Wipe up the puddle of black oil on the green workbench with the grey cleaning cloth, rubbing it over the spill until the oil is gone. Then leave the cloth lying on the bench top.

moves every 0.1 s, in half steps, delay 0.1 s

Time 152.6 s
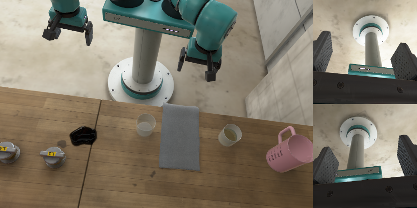C560 R454651394500600500401500516094 L553648368500600500401500516094

hold
L499506492
L497514480500498500500
L496530458
L492544436500496500500
L490558421500494500500
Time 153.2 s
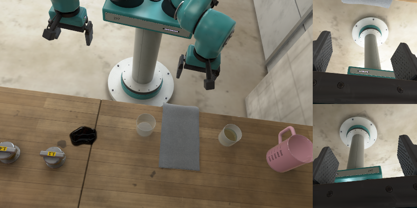C560 R454651394500600500401500516094 L552651364500600500401500515094

L489562415
L489562419500496500500
L489566419500494500500
L493570426
L494574434498498500500
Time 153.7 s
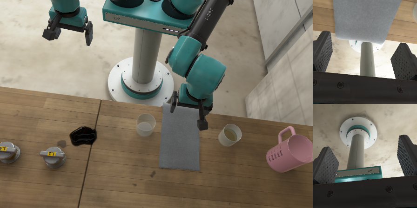C560 R454651394500600500401500516094 L549670340500600501400500510094

L495564452
L497546470498498500500
L498526484
hold
hold
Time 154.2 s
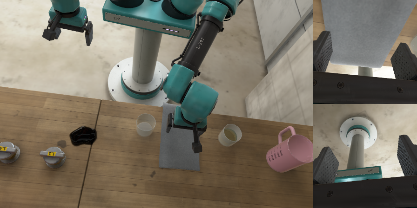C560 R454651394500600500401500516094 L548682331500600500400500508094

L500502500
L500512500
L502526500
L504540497
L502546498
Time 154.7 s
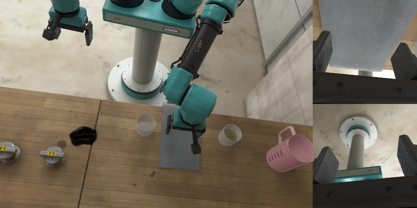C560 R454651394500600500401500516094 L548686330500600500400500508094

L502538500
L500526500
L500516500
L498510500
L498508500500500500460
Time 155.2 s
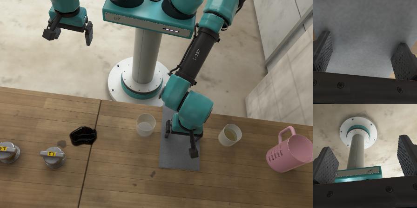C560 R454651394500600500401500516094 L549693330500600500400500508094

L498508500500500500490
L498508500500500502490
L500508502500500502490
L500508502500500502490
L498508500500500502490
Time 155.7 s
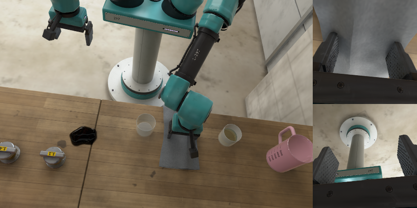C560 R454651394500600500401500516094 L549694330501600499400501508074

L498508500500500502490
L498508500500500502490
L498508502500500502490
L498508502500500502490
L498508500502500502490
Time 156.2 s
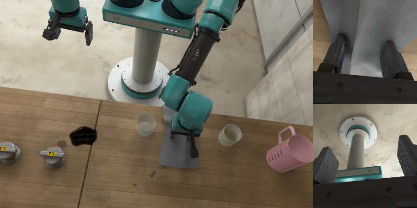C560 R453651394500600500401500516094 L549694330500600499400500508051

L498508500502500500490
L498508500500500500490
L496508503500500502490
L498508502500500502490
L498508502500500502490
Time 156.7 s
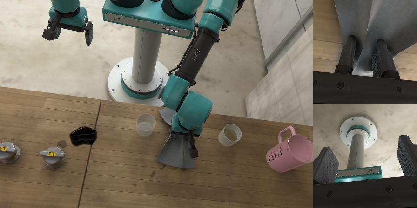C560 R454651394500600500401500516094 L549694330501600500400501508027

L498508500500500502490
L498508500500500500490
L498508500500500500491
L498508502500500502495
L498508502500500502495
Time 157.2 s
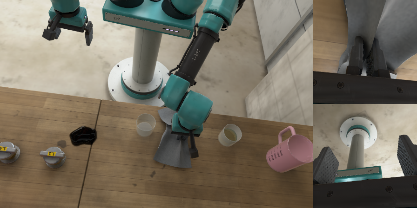C560 R453651394500600500401500516094 L549693330500600499400501508007

hold
hold
hold
L498492502500500500490
L498470502
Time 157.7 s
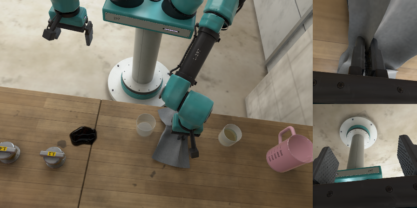C560 R454651394500600500401500516094 L549693330500600500400500508004

L500438500
L500408500
L500390500
L500390502500502500500
L500390502498502500500
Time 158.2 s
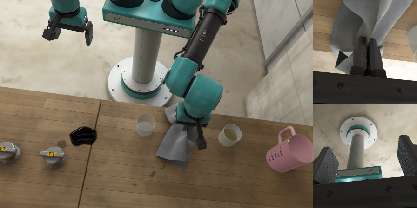C560 R454651394500600500401500516094 L549672330500600499400500508002

L502390500
L502390502498502500500
L500390502496502501500
L500388502496502499500
L502394502496502499500
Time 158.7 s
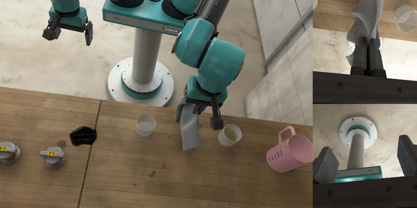C560 R453651394500600500401500516094 L549644331499600497400500510002

L502396502496502501500
L502400502496502501500
L500424502
L500450502
L502478500
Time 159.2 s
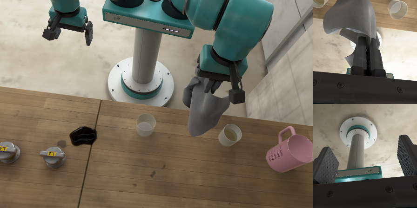C560 R453651394500600500401500516094 L549616332499600493401500511002

hold
hold
hold
hold
hold
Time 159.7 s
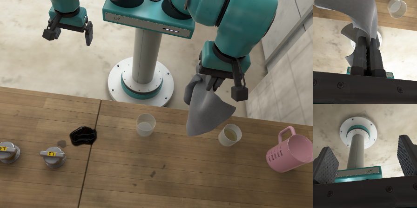C560 R454651394500600500401500516094 L550615332499600493401500511002

hold
hold
hold
hold
hold
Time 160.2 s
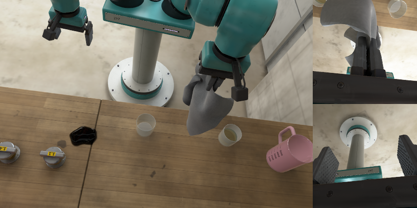C560 R454651394500600500401500516094 L550615332499600493401500511002

hold
hold
hold
hold
hold
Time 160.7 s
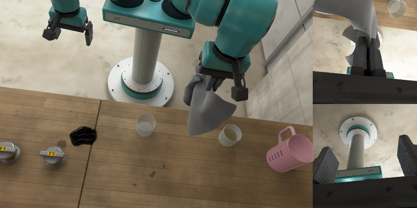C560 R454651394500600500401500516094 L550615332499600493401500511002

hold
hold
hold
hold
hold
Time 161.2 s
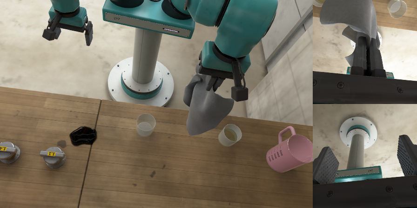C560 R454651394500600500401500516094 L550615332499600493401500511002

hold
hold
hold
hold
hold
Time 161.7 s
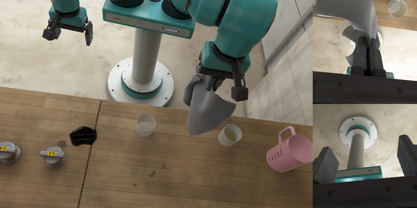C560 R454651394500600500401500516094 L550615332499600493401500511002

hold
hold
hold
hold
R498500500 L498500500498502500500
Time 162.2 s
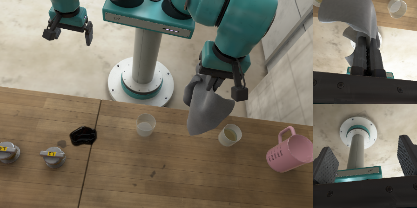C560 R454651394500600500401500516094 L550615332499600493401500511002

R493498505 L484500500496502501500
R486496512 L464498500494502501500
R473494520 L431498499488504502500
R462490526 L405498501484508504500
R454488531 L391498501483508505500
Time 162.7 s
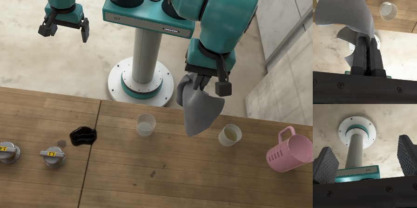C560 R449650397500600500401500516094 L539615331498599487401500514002

R455488533 L389500499481508505500
R457490533 L391498499481508505500
R460492530 L389500501481508505500
R467494523 L387502499481508505500
R480494515 L391500499482508503500
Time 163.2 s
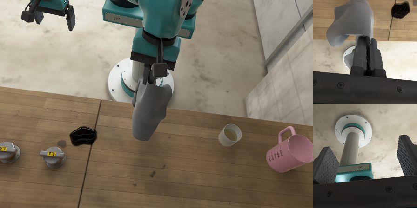C560 R438647405500600500401500516094 L509615332492595470402499521002

R491496507 L391500501482510503500
L391504501481510505500
L398522498483508505500
L406544496484506504500
L434570494488504504500
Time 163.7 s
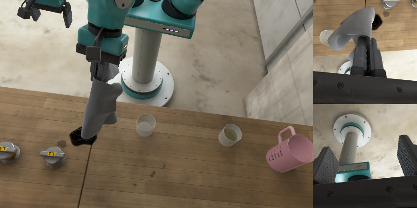C560 R436646407500600500401500516094 L482616332487589457404500528002

L459592494494504501500
L481608493498502500500
L493608495
L497610494
L497610494
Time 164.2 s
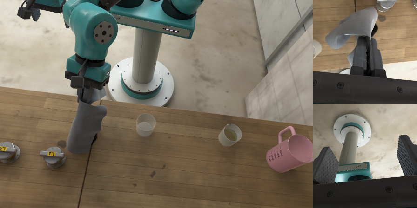C560 R436646407500600500401500516094 L472644330485587453405500530002

L497608494502500500500
L497608494
L499614492
L499606492
L497594494
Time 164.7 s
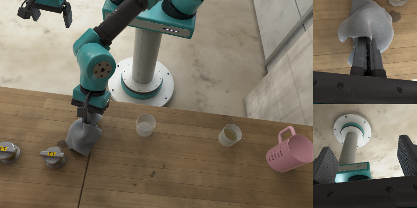C560 R436646407500600500401500516094 L471674328485587453405500530002

L497578496
L498554498
L500538500
L502524500
hold
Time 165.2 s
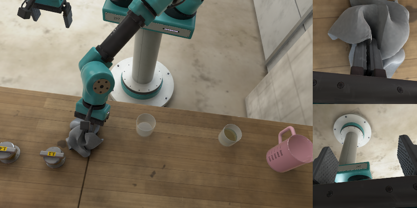C560 R436646407500600500401500516094 L470689327485587453405500530002

hold
hold
L472508492
L444510489
L422510506
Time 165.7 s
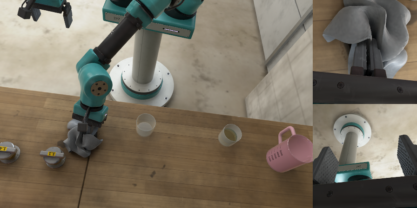C560 R436646407500600500401500516094 L467691326485587454405500530002

L415508525
L421508524
L443508509
L476506486
L509506466
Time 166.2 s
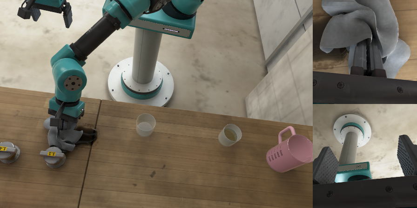C560 R436646407500600500401500516094 L449691329485587453405500531002

L549506450
L576506442
R500500500 L592506439
L588506442
L569508449
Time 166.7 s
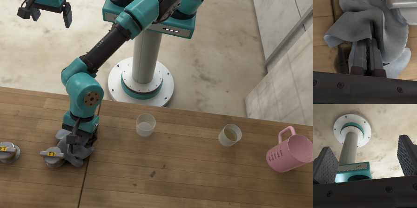C560 R436646407500600500401500516094 L465690316485587453405500531002

L541508461
L503508479
L471506498
L437506524
L415508541
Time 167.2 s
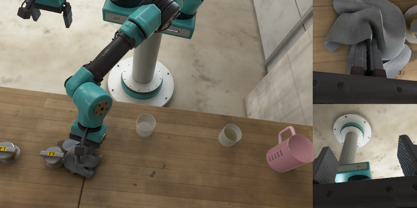C560 R436646407500600500401500516094 L469690310485587453405500530002

R500500500 L403508553
L407508553
L428508542
L450506528
L489506506
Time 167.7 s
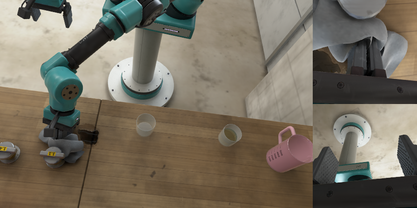C560 R436646407500600500401500516094 L447691322486587453405501530002

L522508488
L560508466
L581506451
R500500498 L593506445
L591506447
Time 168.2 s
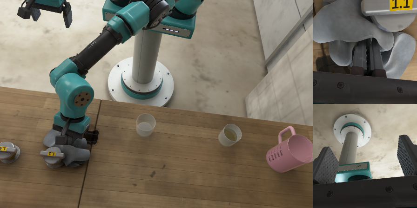C560 R436646407500600500401500516094 L458691315485587453405500531002

L575506462
L550506480
L514506502
L481504523
L448504541
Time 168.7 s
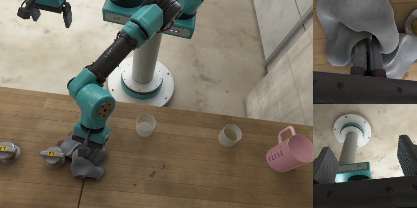C560 R436646407500600500401500516094 L470691310485587453405500530002

L423504550
L410506557
L414506558
L433506551
L459506539
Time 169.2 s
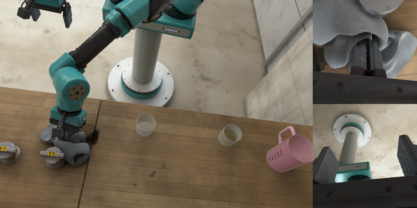C560 R436646407500600500401500516094 L451691323485587453405500530002

L495506517
L528506498
L563506474
L584504457
L597504447
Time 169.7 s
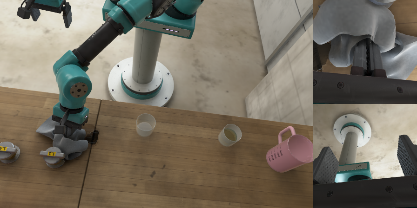C560 R436646407500600500401500516094 L456691323485587453405500531002

L591504449
L573502462
L552502480
L515502506
L484502525
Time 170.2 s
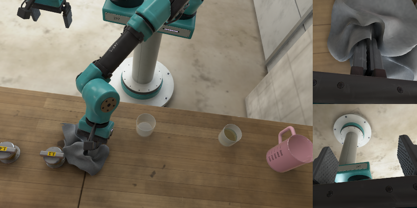C560 R436646407500600500401500516094 L475691314485587453405500530002

L444502541
L419502551
L408502557
L416504556
L435502553
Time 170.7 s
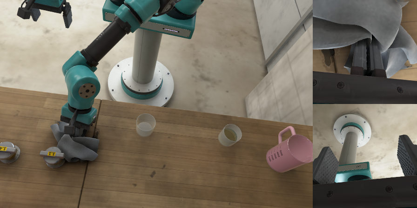C560 R436646407500600500401500516094 L458691326485587453405500530002

L464502544
L502502526
L533502507
L568502479
L587502460
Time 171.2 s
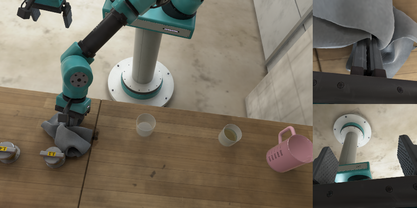C560 R436646407500600500401500516094 L456691333485587453405500531002

L593502449
L587498448
L565480464
L536456482
L510426498
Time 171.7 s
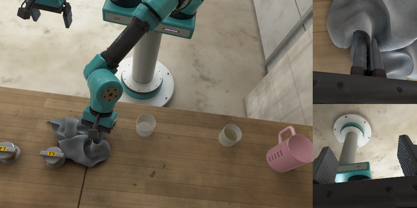C560 R436646407500600500401500516094 L476690322485587454405500531002

L501406506
L498394512498500500500
L498394514
L496394513
L496394513
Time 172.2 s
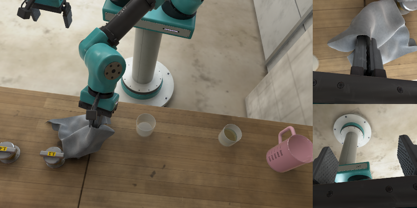C560 R436646407500600500401500516094 L477662324485587452405500531002

L498394512498500500500
L498394512
L496396511
L495396509
L496398511498500500500
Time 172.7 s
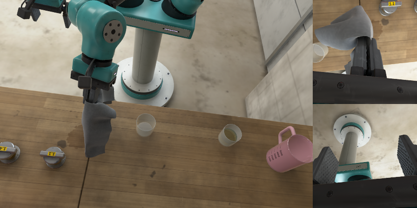C560 R436646407500600500401500516094 L476636327484586452405500531002

L496404511
L499428506
L499454504
L498478502
hold
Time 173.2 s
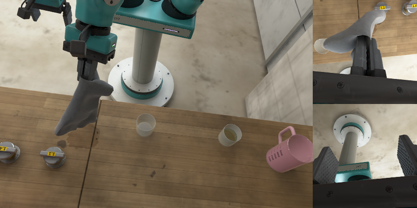C560 R436646407500600500401500516094 L475614329484586451405500531002

hold
hold
hold
L518500497
L538500494504498499500
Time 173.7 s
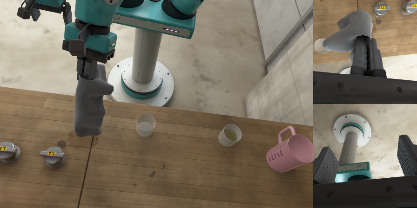C560 R436646407500600500401500516094 L476614329484586451405500531002

L568500492508494499500
L592502490510492496500
L609500487510492496500
L609502487510492498500
L613500486510492498500
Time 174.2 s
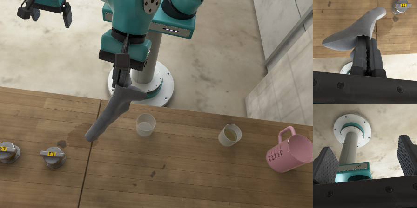C560 R436646407500600500401500516094 L498614326489589456403500525002

L607500487512492498500
L611500487512490496500
L609500487510490496500
L612502489510492496500
L610506489512492498500
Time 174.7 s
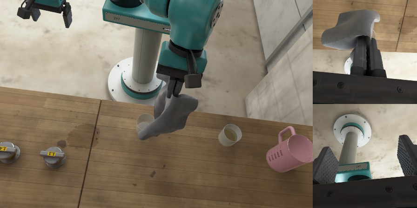C560 R436646407500600500401500516094 L528615323493593465401499517002

L607516487512492498500
L594534490514492498500
L566560494514494496500
L540586496514496496500
L518604499514496498500
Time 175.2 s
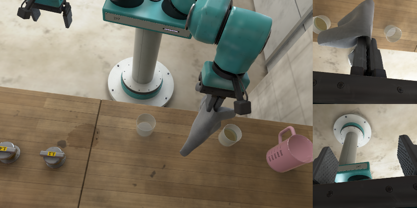C560 R436646407500600500401500516094 L551625320497597476401500511002

L506610501514498500500
L500610502514498498500
L500614500514498498500
L498608502514498500500
L501608504514500500500
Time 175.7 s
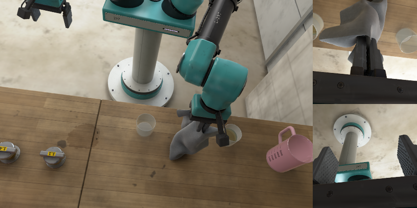C560 R436646407500600500401500516094 L553655320499599489400500509002

L501610504512500498500
L500608502512498498500
L500594502510498498500
L500580502506500499500
L500554502502500500500
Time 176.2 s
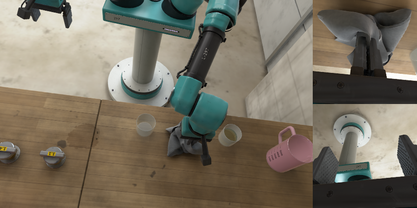C560 R436646407500600500401500516094 L553682321500600499400500508002

L500538500
L500518500
L500508500
hold
hold
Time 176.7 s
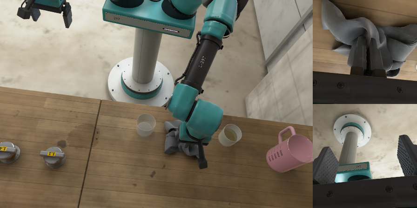C560 R436646407500600500401500516094 L553689321500600500400500508002

L498484500498500500500
L498462500
L500430500494500501500
L500404500492500501500
L500388502490500502500
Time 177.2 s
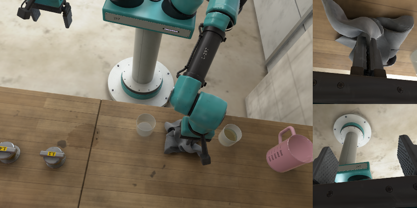C560 R436646407500600500401500516094 L553678321500600496400500509002

L500392502490500500500
L502386502490498500500
L502390500492498501500
L500390500492500501500
L498390498490500500500
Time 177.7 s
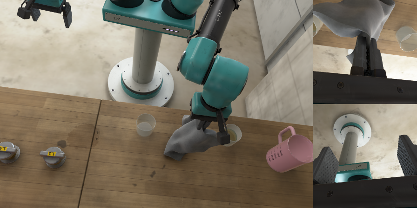C560 R436646407500600500401500516094 L553648322499599488400500508002

L498390500490500500500
L494392503490500502500
L476404504490502502500
L452418505488502502500
L424448508486504502500
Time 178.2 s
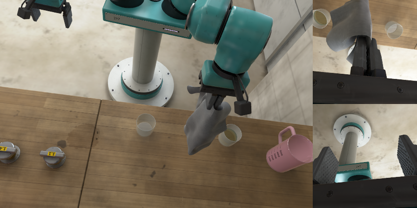C560 R436646407500600500401500516094 L551622322498598479400500509002

L403476511486506502500
L392494511488506502500
L388496511488506502500
L388500511488506502500
L387500514488506502500
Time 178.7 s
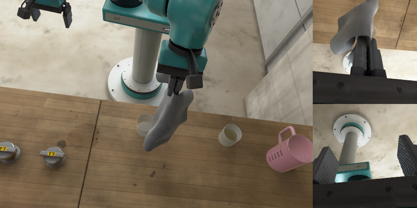C560 R436646407500600500401500516094 L526615325495595468401500514002

L389500513488506502500
L387498514486506502500
L391500513488506502500
L393502513488506502500
L398520510490506502500
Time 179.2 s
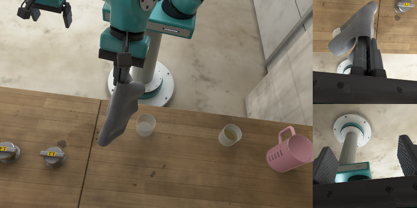C560 R436646407500600500401500516094 L492614329492590457402500520002

L408542508492504503500
L439568501498502500500
L466590501502502500500
L484608498506502499500
L495610497508502499500
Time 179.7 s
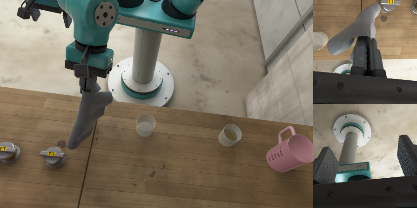C560 R436646407500600500401500516094 L475629330490588454402500522002

L499614496508500499500
L501608496508500499500
L499612496508500499500
L501612496508500499500
L501614496508500497500
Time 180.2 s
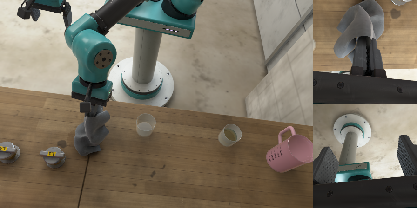C560 R436646407500600500401500516094 L474662329491592462403500522002

L499612496508500497500
L498596498506500499500
L500580500
L500556500
L500538500
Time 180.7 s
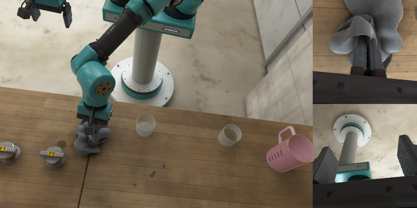C560 R436646407500600500401500516094 L474687328492594466403500522002

L500522500
hold
hold
hold
L500504488
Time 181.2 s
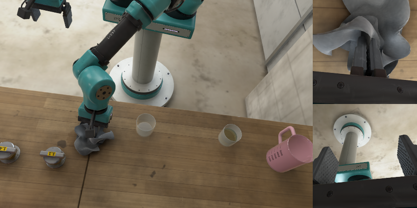C560 R436646407500600500401500516094 L474691328492594466403500522002

L500508474
L498508458
L496504448
L495504454
L497504470
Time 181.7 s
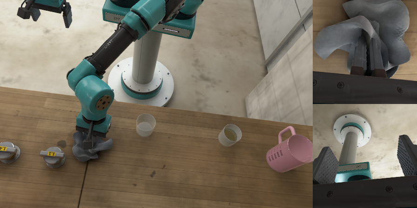C560 R436646407500600500401500516094 L474691321492594467403500522002

L500504498
L504504526
L506504554
L507504570
L506504566502502500500
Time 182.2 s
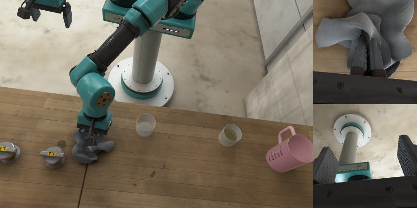C560 R436646407500600500401500516094 L474692323492594466402500522002

L505502548
L504502512
L503502479
L504502449
L505500428
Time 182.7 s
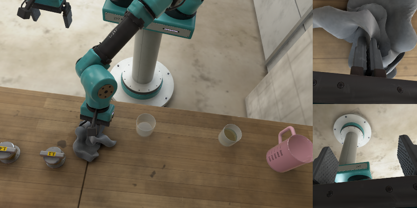C560 R436646407500600500401500516094 L475692330492594467403500523002

L506502432
L505500451
L504500485
L503502520
L506500550
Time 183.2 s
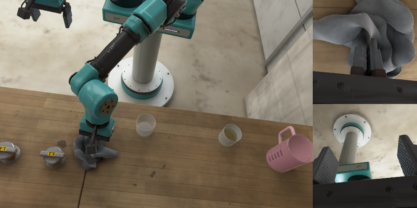C560 R436646407500600500401500516094 L476692318492594467403500523002

L506500568
L506500566
L503502548
L498502512
L491500479
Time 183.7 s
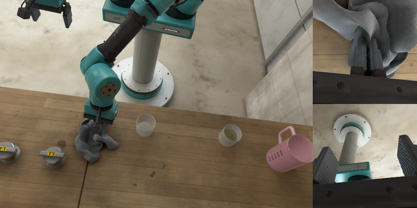C560 R436646407500600500401500516094 L478692332492594466403500523002

L484502452
L480502436
L479502441
L483502456
L493502483
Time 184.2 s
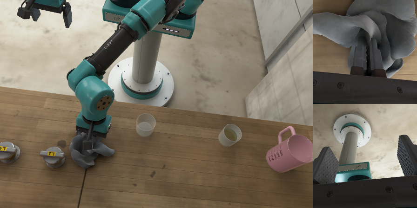C560 R436646407500600500401500516094 L473692320492594467403500523002

L502500514
L508500537
L512500553
L514500550
L510500539
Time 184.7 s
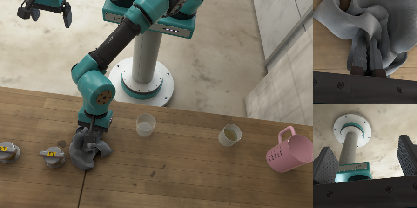C560 R436646407500600500401500516094 L474692325492594466403500523002

L505500521
L501500508
hold
hold
L500484500
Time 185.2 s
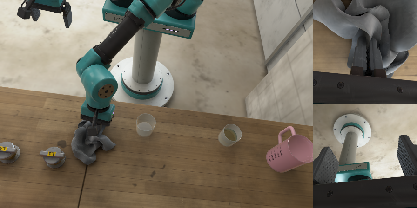C560 R436646407500600500401500516094 L476692330492594466403500523002

L500464500498500500500
L498434500496500501500
L498412500494500501500
L498396500494500501500
L498394502494500501500
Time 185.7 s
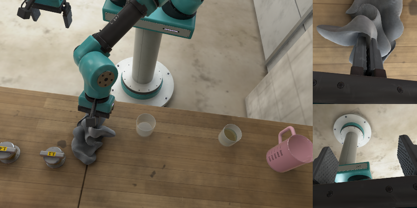C560 R436646407500600500401500516094 L475676331491593463403500523002

L501394504494500501500
L500392502494500501500
L498392502494500501500
L498392502494500501500
L498392502494500501500
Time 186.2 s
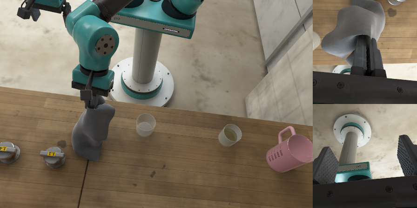C560 R436646407500600500401500516094 L475647331490590458403500523002

L500392500494500501500
L506396497494500501500
L516404498496498501500
L540422494500498500500
L565450490504496499500
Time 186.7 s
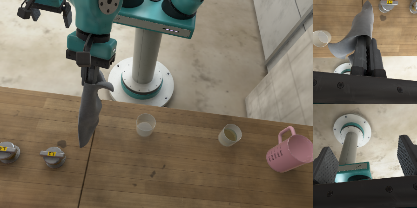C560 R436646407500600500401500516094 L478619331490588454402500522002

L589474486506494499500
L603488486510494498500
L611500483510494498500
L607502485510494498500
L609500485510494498500
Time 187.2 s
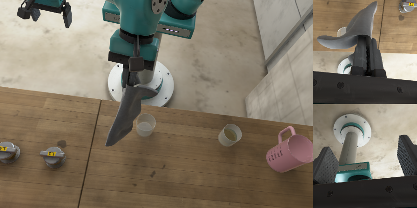C560 R436646407500600500401500516094 L503614327493591460402500517002

L607502483512494498500
L603502484512494496500
L605500484510494496500
L607498485510494498500
L609506485510494498500
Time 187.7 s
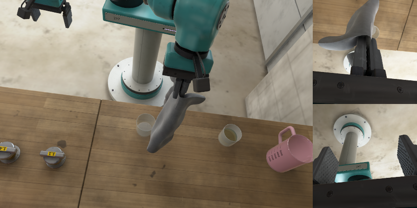C560 R436646407500600500401500516094 L532615323496595469401500512002

L593524488512494498500
L579546490514496498500
L552574494512498498500
L526594500512498498500
L509600503512498498500
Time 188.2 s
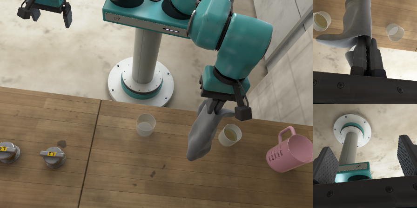C560 R436646407500600500401500516094 L553627320498598480400500509002

L502604502512500498500
L500606502512500498500
L498608502512500498500
L500608502510500500500
L500606502510500500500
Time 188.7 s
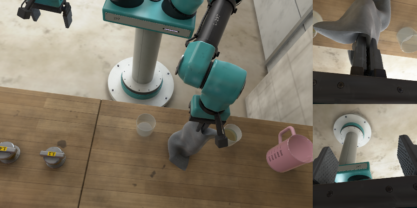C560 R436646407500600500401500516094 L553656321500600491400501508002

L500606502512500498500
L498606502510500498500
L500592502508498499500
L498570500
L498552500502500500500
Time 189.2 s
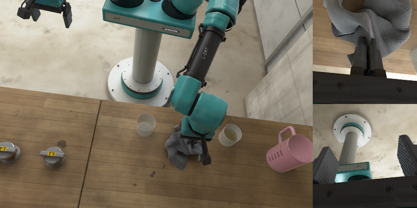C560 R436646407500600500401500516094 L553681321500600499400500508002

L500538500
L500520500
L500506500
L500500500
hold
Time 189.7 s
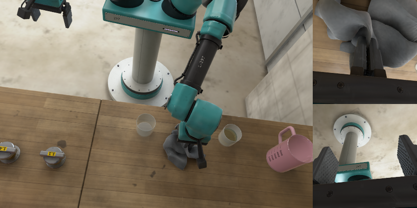C560 R436646407500600500401500516094 L553689321500600500400500508002

L500500500500500500524
hold
L500498500500500500536
L500496500
L500492500500500500523
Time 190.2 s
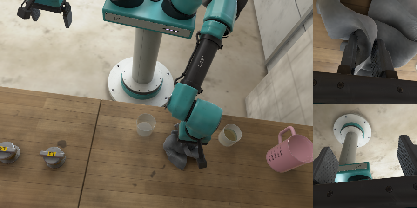C560 R436646407500600500401500516094 L553689321500600500400500508029

L500480500
L500464500500500500516
L501440504
L501422508500500500518
L501414522
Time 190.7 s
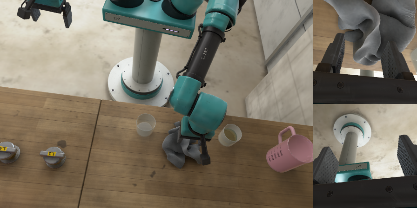C560 R436646407500600500401500516094 L553679322501600500400501508063

L502416536500500500527
L503422548
L506436552
L504450542
L502470524
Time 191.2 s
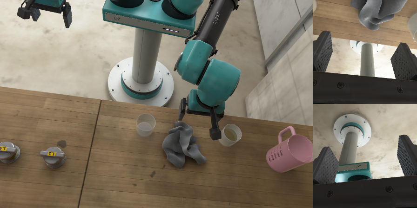C560 R436646407500600500401500516094 L554658333501600499400501508094

L500488512
L501496504
hold
hold
hold
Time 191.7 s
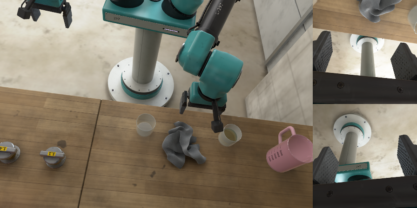C560 R436646407500600500401500516094 L554656335500600500400501508094

hold
hold
hold
hold
hold
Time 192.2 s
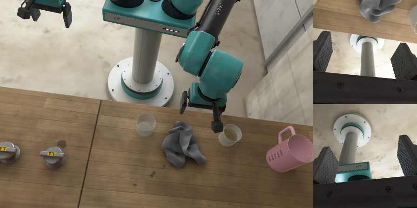C560 R436646407500600500401500516094 L554656335500600500400501508094

hold
hold
hold
hold
hold
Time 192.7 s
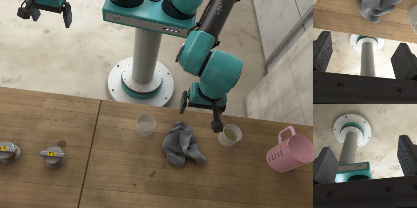C560 R436646407500600500401500516094 L554656335500600500400501508094

hold
hold
hold
hold
hold
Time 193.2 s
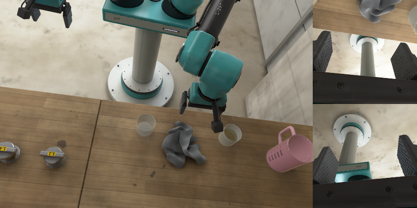C560 R436646407500600500401500516094 L554656335500600500400501508094

done
